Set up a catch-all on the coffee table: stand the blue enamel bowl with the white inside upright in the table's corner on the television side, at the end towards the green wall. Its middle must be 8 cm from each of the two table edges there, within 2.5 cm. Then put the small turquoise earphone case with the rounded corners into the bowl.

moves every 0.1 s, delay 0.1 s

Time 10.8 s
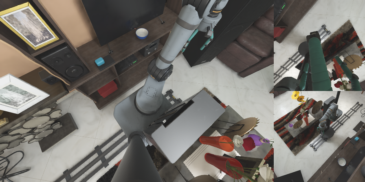C569 R588626375500600500579500561128e547542334

hold
B500496500
B500487500
B500475500
B500463499
B500452499
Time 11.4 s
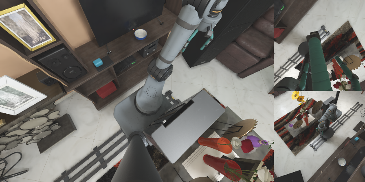C569 R589626375500600500579499561128e546541334

B500445499
B500440500
B501438499
B501438499
B500441499
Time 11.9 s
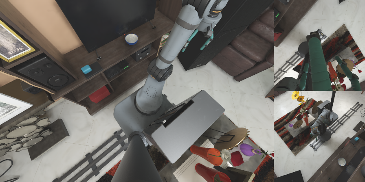C569 R588626375500600500579500561128e544542332

B500446500
B500455500
B500465499
B500477499
B500489500
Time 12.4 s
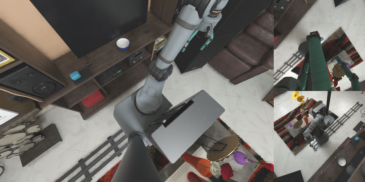C569 R588627375500600500579500561128e545542333

hold
hold
hold
hold
hold
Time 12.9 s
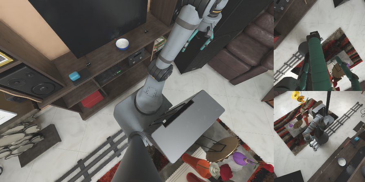C569 R588626375500600500579500561128e547542335

hold
hold
R500501500
R500504500e500504500
R500510500e500510500
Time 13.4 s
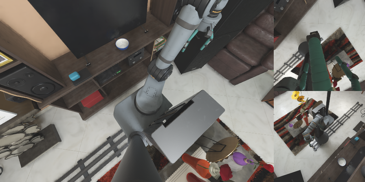C569 R588627375500600500579500561128e547541334

R500516500e500517500
R500521500e500520500
R500526500e500521501
R500525500e500521501
R500521500e500521500
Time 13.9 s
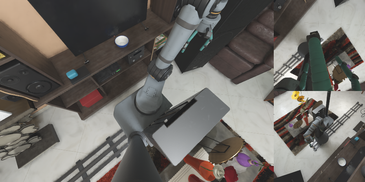C569 R588628375500600500579500561128e547541335

R500519500e500520499
R500520500e500520500
R500521500e500520500
R500521500e500520500
R500518500e500520500
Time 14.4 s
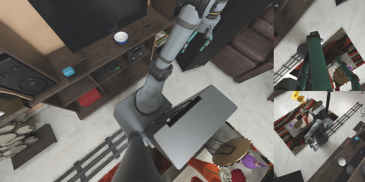C569 R588628375500600500579500561128e547541335

R500519500e500520500
R500520500e500520500
R500520500e500520500
R500519500e500520500
R500519500e500520500
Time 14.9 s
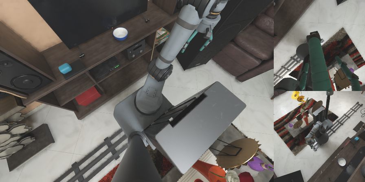C569 R588628375500600500579500561128e547541335

R500517500e500520499
R500513500e499518499
R500506500e499510499
hold
hold
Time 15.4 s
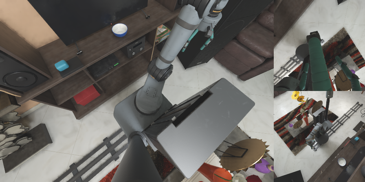C569 R588626375500600500579500561128e547542334

hold
hold
R488502505501501500460
R475503511501502500460
R462505517502503500460
R455507521503503500460
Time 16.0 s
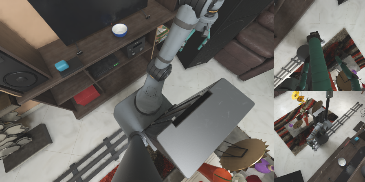C569 R583627377500600501580499560125e543541335

R453507522503504499460
R451507522503504500460
R450507522504503500460
R451507523504503500460
R451506525503504500464
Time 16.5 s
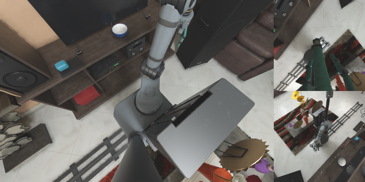C569 R557631389501600507584495554082e527540335

R452506526503504500500
R451507524504504501500
R450507522504504501500
R450507523504503500500
R451507525504503500500
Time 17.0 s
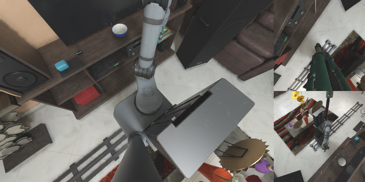C569 R530635402502599513588492546046e514540340

R452507524504504500500
R453507522504504500500
R452508522504504500500
R451508522504504500500
R450507522504503500500
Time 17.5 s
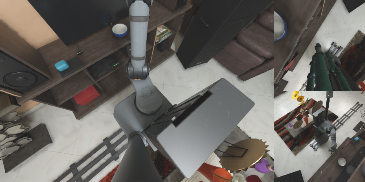C569 R503639415504598518591489539046e500544347

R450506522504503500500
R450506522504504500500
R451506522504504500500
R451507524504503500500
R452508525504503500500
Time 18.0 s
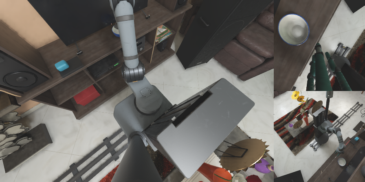C569 R475642427506597524594486531046e484551355

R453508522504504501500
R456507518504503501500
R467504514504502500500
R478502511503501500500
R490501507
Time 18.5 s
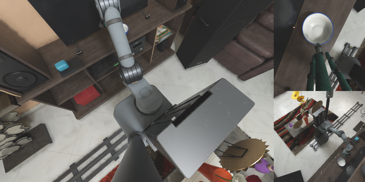C569 R451646437508595529596484525047e469563363

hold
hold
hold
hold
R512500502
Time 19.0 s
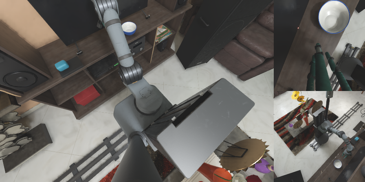C569 R449647439508595530596485524047e467565364

R525501505
R539503508
R543506510
R535511510
R522516508
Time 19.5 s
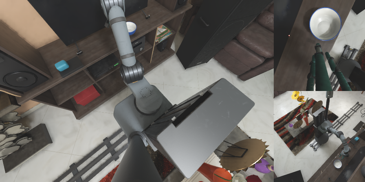C569 R463648442508595530596484524047e476563366

R511521507
R504523507
R501522507
R501518506
R500510503
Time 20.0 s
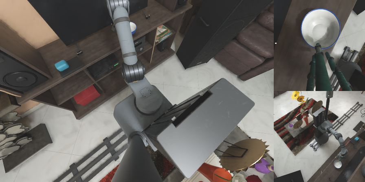C569 R470659446508595530596485524047e479568371

R500503501
hold
R500500500500500500460
R500500500500500500460
R500500500500500500460
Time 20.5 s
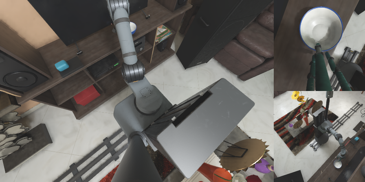C569 R470662447508595530596485524045e479569372

R500500500500500500461
hold
hold
hold
hold
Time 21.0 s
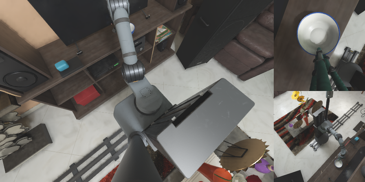C569 R470662447508595530596485524008e479569372

hold
hold
R500498499
R499491499
R499482500
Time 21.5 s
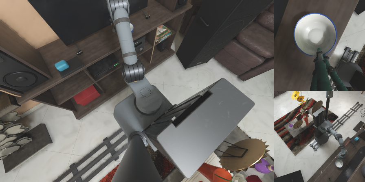C569 R470662447508595530596485524007e479569372

R500473501
R500468500
R500471500
R500478500
R500488501
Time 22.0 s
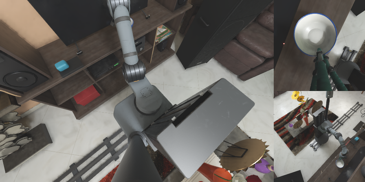C569 R470648447508595530596485524007e480565370

hold
hold
hold
hold
B500500497
B500500491
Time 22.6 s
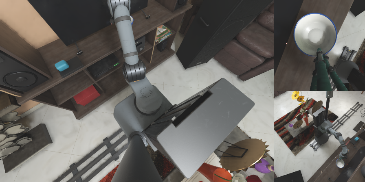C569 R470645447508595530596485524007e480564369

B500500484
B500500478
B500501472
B500501466
B500500460
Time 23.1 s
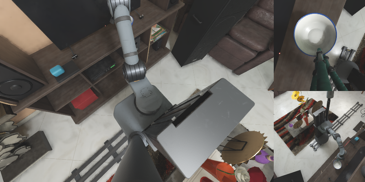C569 R470645447508595530596485524007e479564369

B500500454
R501500500 B500500449
B500500444
B500500440
B500500435
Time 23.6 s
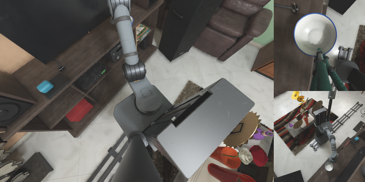C569 R470645447508595530596485524007e478564368

B500500431
B500501428
B500501425
B500500422
B500500420
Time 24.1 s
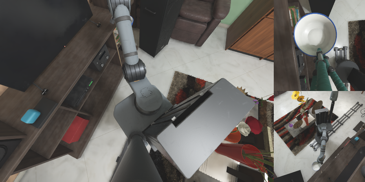C569 R470645447508595530596485524007e478564368

B500500419
B500500418
B500500417
B500500416
B500500416
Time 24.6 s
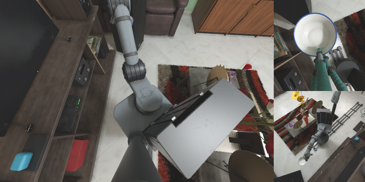C569 R470645447508595530596485524007e477564368

B499500417
B499500419
B500501421
B500501423
B500500426
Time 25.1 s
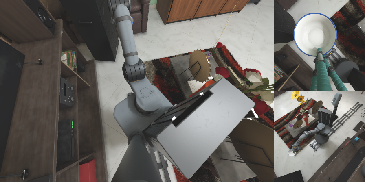C569 R470645447507595530596485524007e478564368

B500500429
B500500433
B500500437
B500500441
B500500446
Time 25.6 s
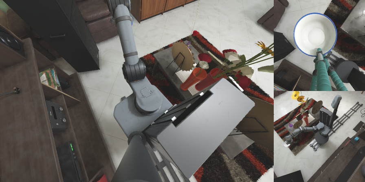C569 R470645447507595530596485524007e478564368

B500500451
B500500456
B500500462
B500500468
B500500474
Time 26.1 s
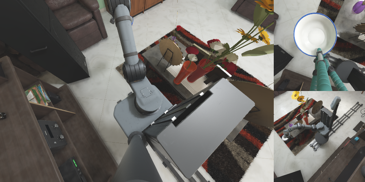C569 R470645447507595530596485524007e479564369

B500500480
B500500487
B500500493
hold
hold
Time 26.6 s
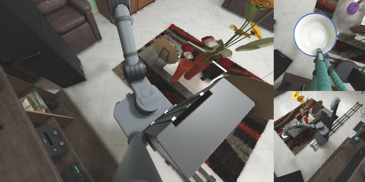C569 R470645447508595530596485524007e480564369

hold
hold
R506510499500503500500
R512521499500506500500
R517532500501508500500
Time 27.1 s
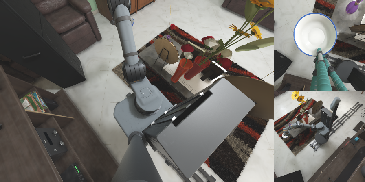C569 R472649447509595529596485521007e480565370

R519538500501510500500
R521542499500512500500
R523542499500513500500
R522542499501512500500
R521541499501512500500
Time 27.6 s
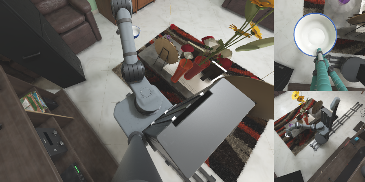C569 R483671447514595527599485500007e482572375

R521542497501512499500
R523544496501512499500
R522545497501511500500
R522544499500510500500
R524544500500509500500
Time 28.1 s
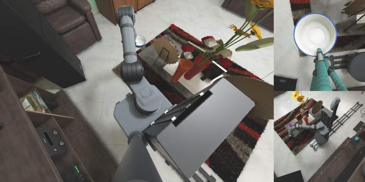C569 R495695445520595523596485478007e485586382

R526543501501506500500
R528542504501503500500
R528541506501502500500
R526540506
R522536505
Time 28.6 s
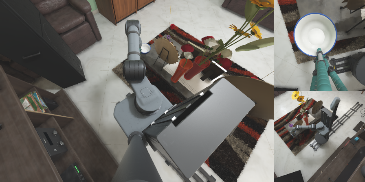C569 R510719447522595520594485470007e493607388

R514531503
R506525502
R501517502
R501510501
hold
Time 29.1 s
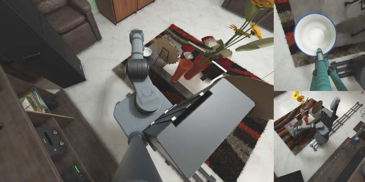C569 R515733448522595521594485470007e499623389

R501501500
R500500500
hold
R500500500500500500533
R500500500
hold
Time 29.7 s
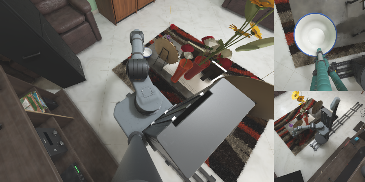C569 R515734448522595521594485470007e499624389

hold
hold
hold
hold
hold
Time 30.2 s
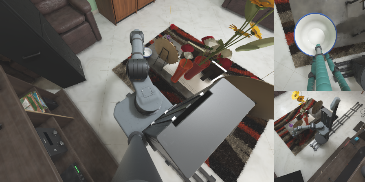C569 R515734448522595521594485470040e499624389

R500498499
R497489497
R493477494500500500540
R487467492499498500540
R482463490498496500540
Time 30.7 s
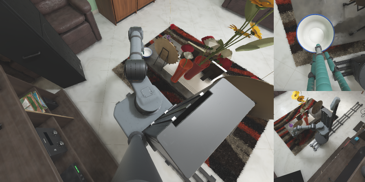C569 R513727446522595522594485470043e498617388

R473464487497493500540
R464466484496490501540
R461467483496489501538
R461468482496488501500
R460469481495488501500
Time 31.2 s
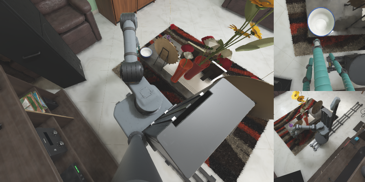C569 R496708438517596521598486487085e488595384

R460468482495489501500
R460467483495489501500
R460466482495488502500
R460465483495488502500
R460465485496489501500
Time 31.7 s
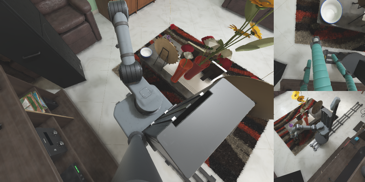C569 R474690429511598517599488510100e477578376

R459466485496489501500
R458468484495488502500
R458468484495488502500
R459468484496488502500
R459467484496488502500
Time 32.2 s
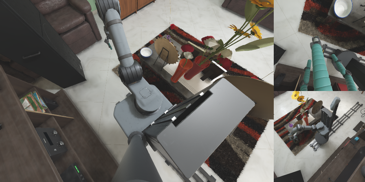C569 R452671420505599512594491532100e469567366

R460468483496489501500
R459468482496489501500
R458467481496488501500
R459466482496489502500
R462468484496489502500
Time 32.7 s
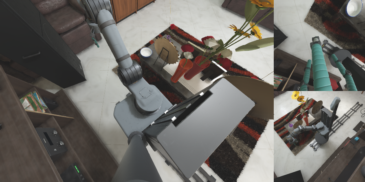C569 R430653410501600506585496552100e461563359

R469473488496491501500
R478480492497494501500
R488490496498497501500
hold
R500500500500500500500
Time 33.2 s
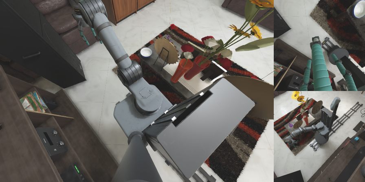C569 R418642405499600501578500562100e455567358

hold
R500500500
hold
B499500503
B498499509
B496499516
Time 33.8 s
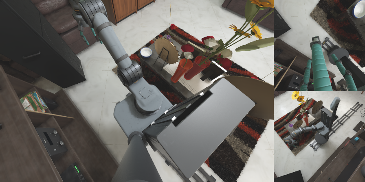C569 R418642405499600501578500562100e455567358

B494500522
B492499528
B491499534
B489500540
B487500545
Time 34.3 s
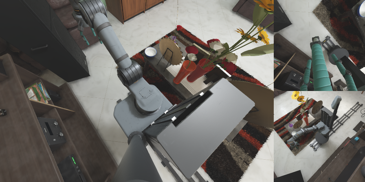C569 R418642405499600501578500562100e455567358

B484500550
B483501555
B481502560
B479503565
B477504569
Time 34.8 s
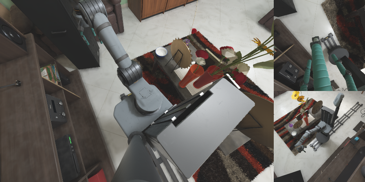C569 R418642405499600501578500562100e455567358

B476506572
B475508574
B474509577
B473512580
B473514582
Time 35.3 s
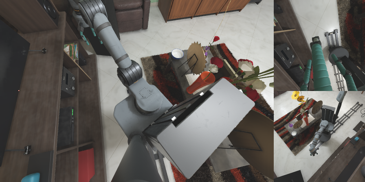C569 R418642405499600501578500562100e455567358

B473515583
B474518583
B475520583
B476521583
B478522583
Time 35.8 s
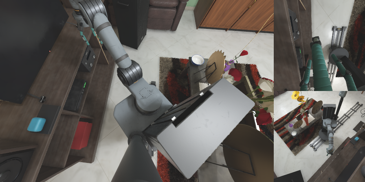C569 R418642405499600501578500562100e455567358

B480522581
B483523580
B485523578
B486522575
B489522571
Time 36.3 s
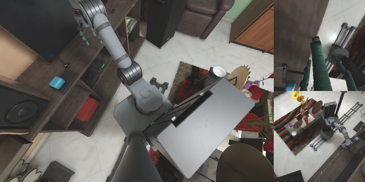C569 R418642405499600501578500562100e455567358

B492521568
B493519564
B494517560
B495516555
B497514550
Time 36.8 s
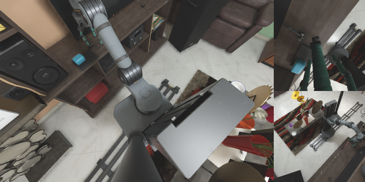C569 R418642405499600501578500562100e455567358

B498513545
B499511540
B499509534
B499507528
B500505521
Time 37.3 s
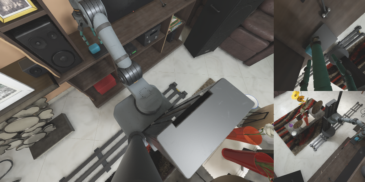C569 R418642405499600502578500562100e455567358

B500504515
B500502509
hold
hold
R502507505
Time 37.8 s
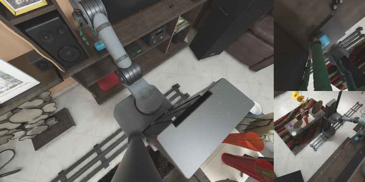C569 R418642405499600502578500562100e455567358

R504514509500501500500
R503520509
R502523507
R500523503
R499522500
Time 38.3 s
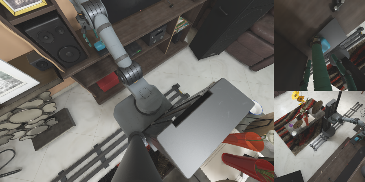C569 R419650408499600501579500562100e455570361

R499518499
R500514499
R501507500
hold
R500500500
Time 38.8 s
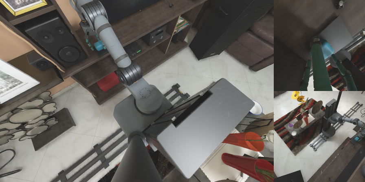C569 R419659408499600501579500562100e454572361

R500500500500500500460
R500500500500500500460
R500500500500500500460
R500500500500500500460
hold
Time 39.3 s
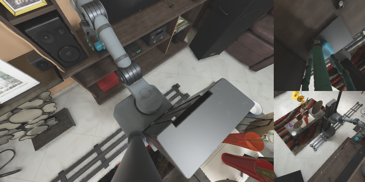C569 R419659408499600501579500562086e454572361

hold
hold
hold
hold
hold
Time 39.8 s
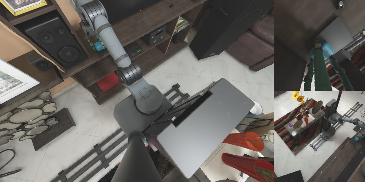C569 R419659409499600502579500562070e454572361

hold
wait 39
R500499500
R500491500
R501481499
R503473495
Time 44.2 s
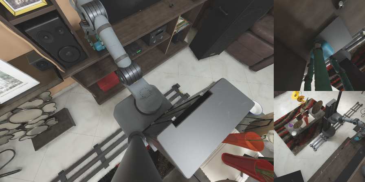C569 R419657408499600501579500562070e454571361

R505470491
R506474489
R506481491
R503490495
hold
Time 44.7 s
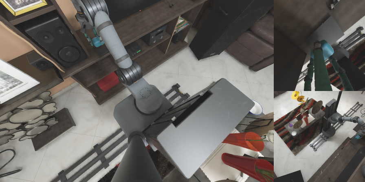C569 R421644405499600502579500562070e457563356

hold
hold
hold
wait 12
B500500499
B500499496
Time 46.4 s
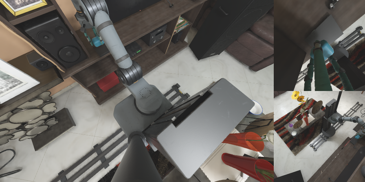C569 R422643404499600501579500562070e458563356

B500498493
B500498491
B500497489
B500497487
B500496485
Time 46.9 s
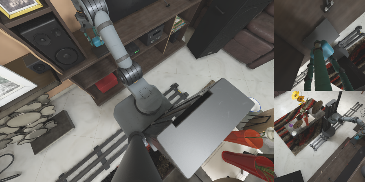C569 R422643404499600501579500562070e457563356

B500496484
B500496483
B500496483
B501495484
B501495485
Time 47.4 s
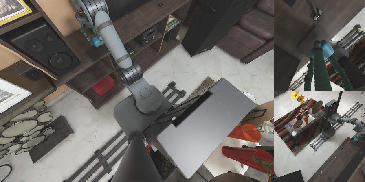C569 R422643404499600501579500562070e457563356

B500496486
B500497488
R500499500 B500497489
B500498491
B501498494
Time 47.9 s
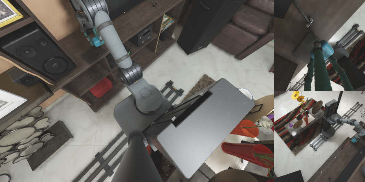C569 R422643404499600501579500562070e457563356

B501499497
hold
B499500498
B500499495
B501498493
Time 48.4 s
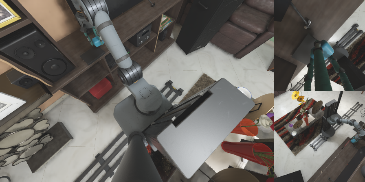C569 R422643404499600502579500562070e457563356

B500497491
B500496488
B501496486
B501495485
B501495484
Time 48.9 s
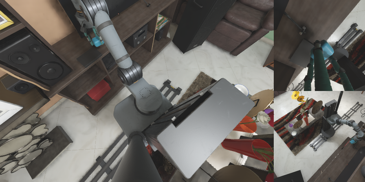C569 R422643404499600501579500562070e457563356

B501495484
B501495484
B502495484
B501495484
B501495486
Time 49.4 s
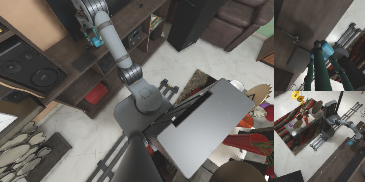C569 R422643404499600501579500562070e457563355

B501496488
B501497490
B501498492
B500498494
B500499496
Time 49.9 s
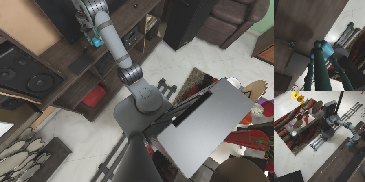C569 R422643404499600501579500562070e458563356

hold
B501499498
B501498495
B500497492
B501497490
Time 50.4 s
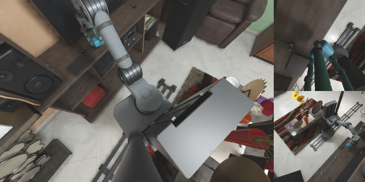C569 R422643404499600501579500562070e457563356

B502496488
B501495486
B502495485
B502495484
B502494484
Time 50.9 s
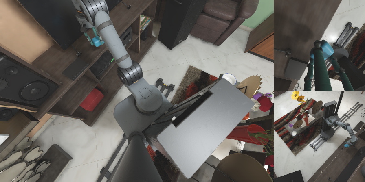C569 R422643404499600502579500562070e457563356

B503494484
B502494484
B502495485
B502496487
B501496489
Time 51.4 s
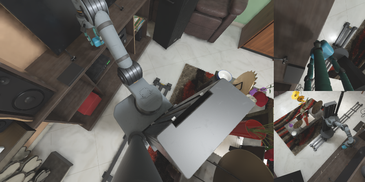C569 R422643404499600501579500562070e457563356

B501497491
B502498493
B501499496
hold
B500499498
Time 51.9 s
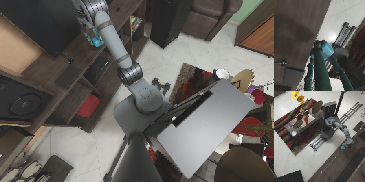C569 R422643404499600501579500562070e458563356

B501498496
B502497493
B502497491
B502496488
B502495487
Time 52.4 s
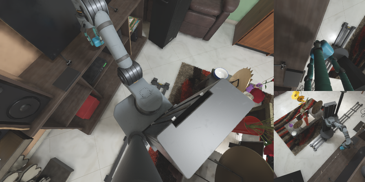C569 R422643404499600501579500562070e457563356

B502495485
B503495484
B503494484
B503494484
B504495484
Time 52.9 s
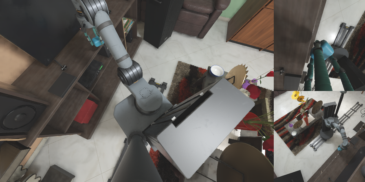C569 R422643404499600501579500562070e457563355

B503495485
B503495486
B503496488
B502496490
B501497493
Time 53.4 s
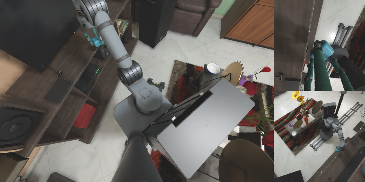C569 R422643404499600501579500562070e457563356

B501498495
hold
B501500498
B501499497
B501498494
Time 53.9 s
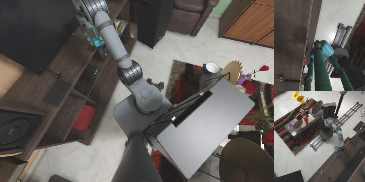C569 R422643404499600501579500562070e458563356

B502497492
B503496489
B503495487
B503495485
B504495485
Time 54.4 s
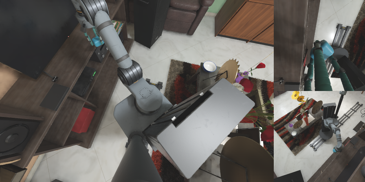C569 R422643404499600501579500562070e457563355

B504494484
B505494484
B505495484
B504495484
B504495486
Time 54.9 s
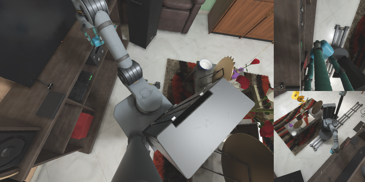C569 R422643404499600501579500562070e457563355

B503496488
B503497489
B503498491
B502498494
hold
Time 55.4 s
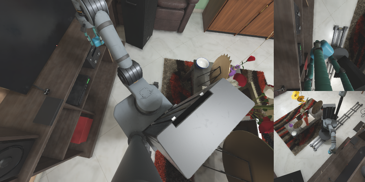C569 R422643404499600501579500562070e458563356

B500499499
B500499498
B502499495
B503497492
B503496489
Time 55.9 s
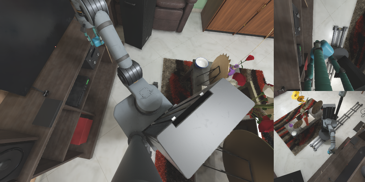C569 R422643404499600502579500562070e457563356

B504496488
B504496486
B505495485
B505495484
B505495484
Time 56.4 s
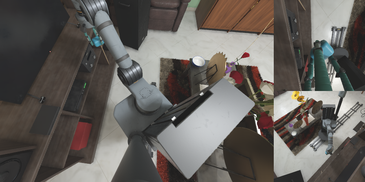C569 R422643404499600501579500562070e457563355

B505495484
B506495484
B505495485
B504496487
B504497489
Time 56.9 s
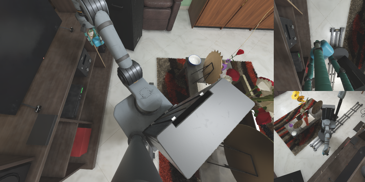C569 R422643404499600501579500562070e457563355

B503497491
B502498493
hold
B501500499
B501500498
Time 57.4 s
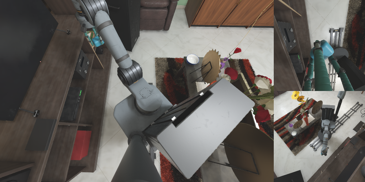C569 R422643404499600501579500562070e458563356

B502498496
B503498493
B503497490
B504496488
B505497487
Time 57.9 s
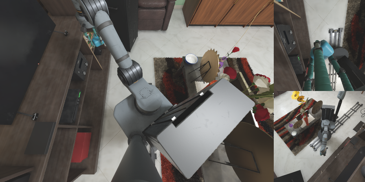C569 R422643404499600501579500562070e457563356

B505496486
B506496484
B507496484
B506495484
B506495484
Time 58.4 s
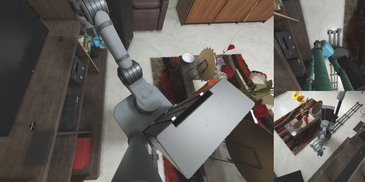C569 R422643404499600501579500562070e457563355

B506496484
B505497486
B505497488
B504497489
B503498491
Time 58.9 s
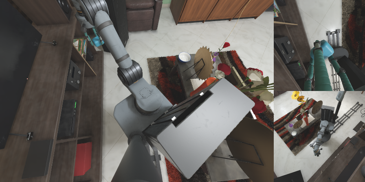C569 R422643404499600501579500562070e457563356

B503499494
B502499497
hold
B500500498
B501499495
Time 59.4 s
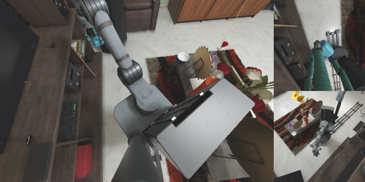C569 R422643404499600501579500562070e457563356

B503498492
B505498490
B505498489
B505497487
B506496485
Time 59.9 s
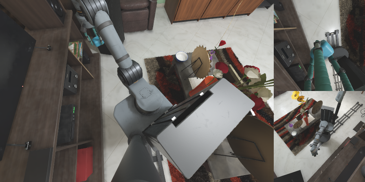C569 R422643404499600501579500562070e457563356

B507497484
B507497484
B506496483
B507497484
B507498485
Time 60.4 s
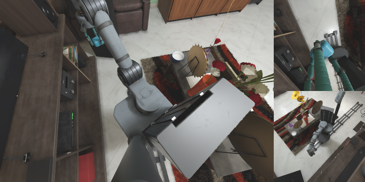C569 R422643404499600501579500562069e457563355

B506497486
B505497487
B504498490
B503499492
B502499494
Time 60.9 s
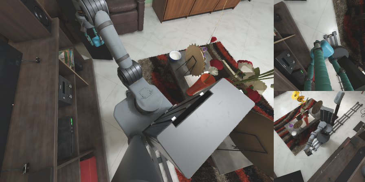C569 R422643404499600501579500562070e458563356

hold
hold
B501500499
B502500497
B502499495
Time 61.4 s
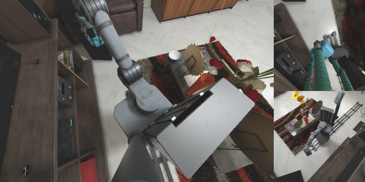C569 R422643404499600502579500562070e458563356

B502499494
B503499493
B504498492
B505499490
B505499488
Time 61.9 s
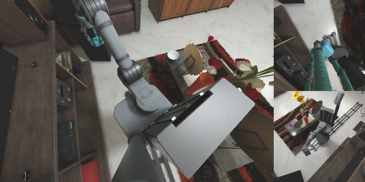C569 R422643404499600501579500562069e457563356

B505498487
B506498486
B506497485
B507497484
B508498483
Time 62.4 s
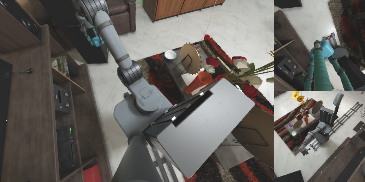C569 R422643404499600501579500562070e457563355

B508498481
B508498480
B509498479
B510498478
B510498477
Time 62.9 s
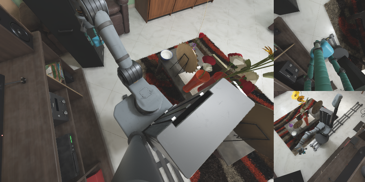C569 R422643404499600501579500562070e457563355

B510498476
B510498476
B510498475
B511498474
B511499474
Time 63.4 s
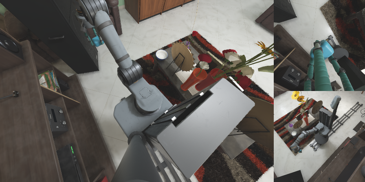C569 R422643404499600501579500562069e457563355

B511499473
B511499472
B512499472
B512499472
B511500472
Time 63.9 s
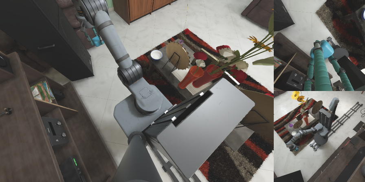C569 R422643404499600501579500562069e457563355

B511500472
B511500472
B511501471
B510501471
B510500472
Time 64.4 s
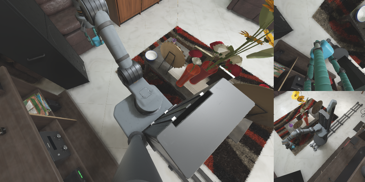C569 R422643404499600501579500562069e457563355

B510501472
B510502472
B510501472
B509501473
B509502474
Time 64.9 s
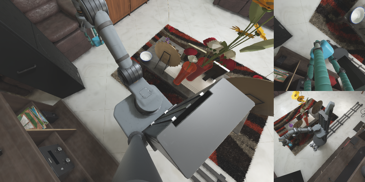C569 R422643404499600501579500562069e457563355

B508502474
B508502475
B508502476
B507502476
B506502477
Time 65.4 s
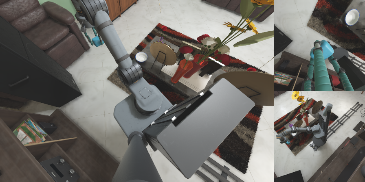C569 R422643404499600501579500562069e457563355

B506502478
B506502479
B506502480
B505502481
B504502482
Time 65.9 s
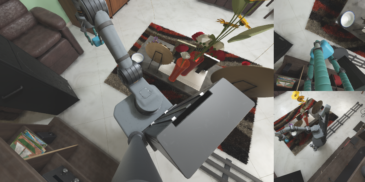C569 R422643404499600501579500562069e457563356

B504502483
B504502485
B504501486
B503501487
B502502488
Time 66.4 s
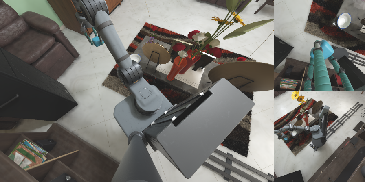C569 R422643404499600501579500562069e457563356

B502501490
B502500491
B502501493
B501501494
B501501495
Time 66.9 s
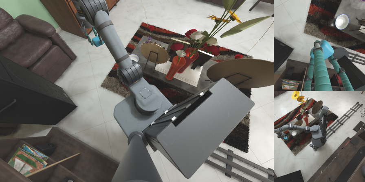C569 R422643404499600501579500562069e458563356

hold
B501500499
hold
hold
hold
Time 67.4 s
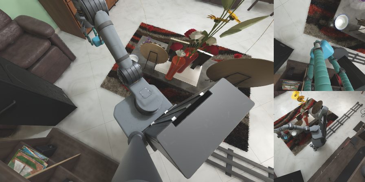C569 R422643404499600501579500562069e458563356

hold
hold
R500500500
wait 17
R508508503500502500500
R518516507500505500500
R528524512500507500500
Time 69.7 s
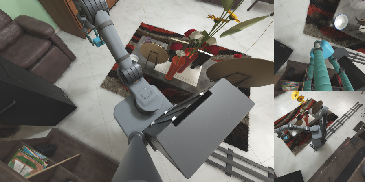C569 R424646405500600501580499560069e458563357

R534529514500509500500
R537533515500510501500
R539534516500510500500
R540535517500510500500
R538536517501510500500
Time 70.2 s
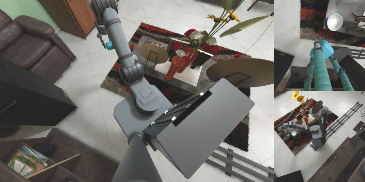C569 R443663413499600501589500545069e467564363

R537536515501510500500
R536535514501510500500
R537534515501510500500
R537534516500509500500
R535536517500509500500
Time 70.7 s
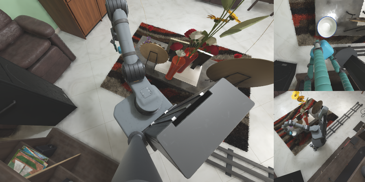C569 R464683422500600501596500527069e477573374

R533538516501508500500
R530540515501506500500
R526541514501505500500
R522543513501504500500
R518542511
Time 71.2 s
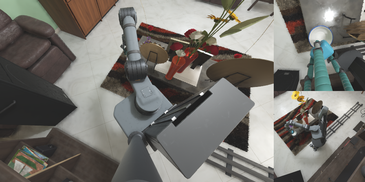C569 R481705430500600501599500514069e487590385

R513532507
R508521504
R503509503
R501502501
hold
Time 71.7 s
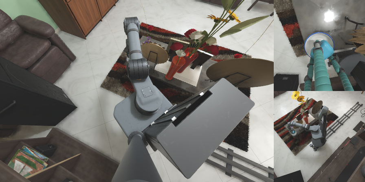C569 R486718433500600502599500513069e492604389

hold
hold
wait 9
R499509500
R498518500
R498523499
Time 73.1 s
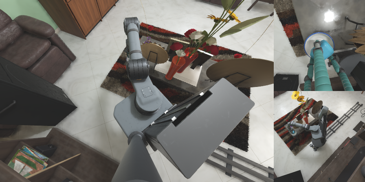C569 R486719433500600502599500513069e492605390

R499522500
R500518500
R500514500
R500510500
R500507499
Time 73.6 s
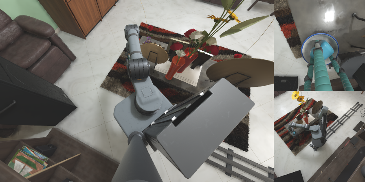C569 R486730433500600502599500513069e492615389

hold
R500503499
hold
hold
hold
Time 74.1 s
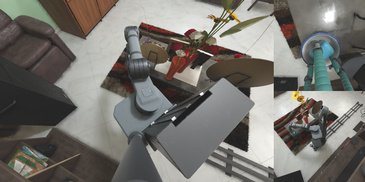C569 R485732433500600502599499513069e491617389

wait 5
R500500500500500500500
hold
hold
hold
R500501500500500500514
R500501500500500500508
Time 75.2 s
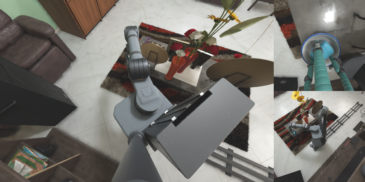C569 R485732433500600502599499513069e491617389

hold
hold
R500497500
R501488501
R501478501
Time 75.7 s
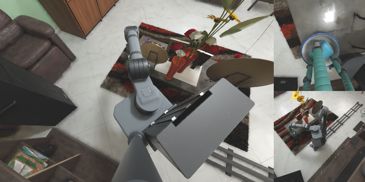C569 R485732433500600502599499513078e491616389

R498469500
R495463496
R491460492
R486459488
R481460484
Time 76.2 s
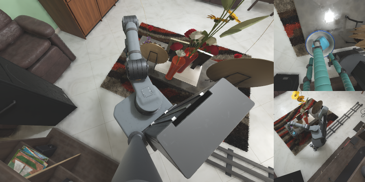C569 R484714431500600503599499513078e489599388

R478462481
R479464481
R482468484
R488476488
R493486492
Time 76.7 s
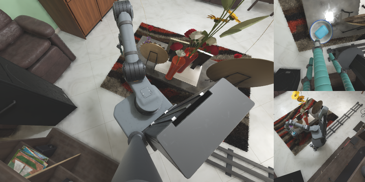C569 R473694423500600503599499513078e482579379

R497494496
hold
hold
hold
hold
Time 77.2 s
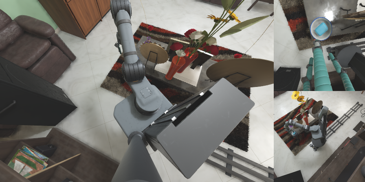C569 R471690420500600502599499513078e481575377

hold
hold
hold
hold
hold
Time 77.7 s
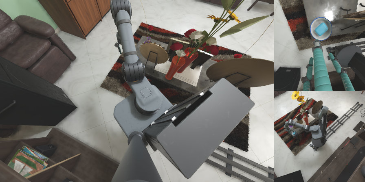C569 R471690420500600502599499513078e481575377

hold
hold
hold
hold
hold
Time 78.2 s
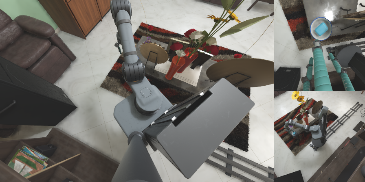C569 R471690420500600502599499513078e481575377

done
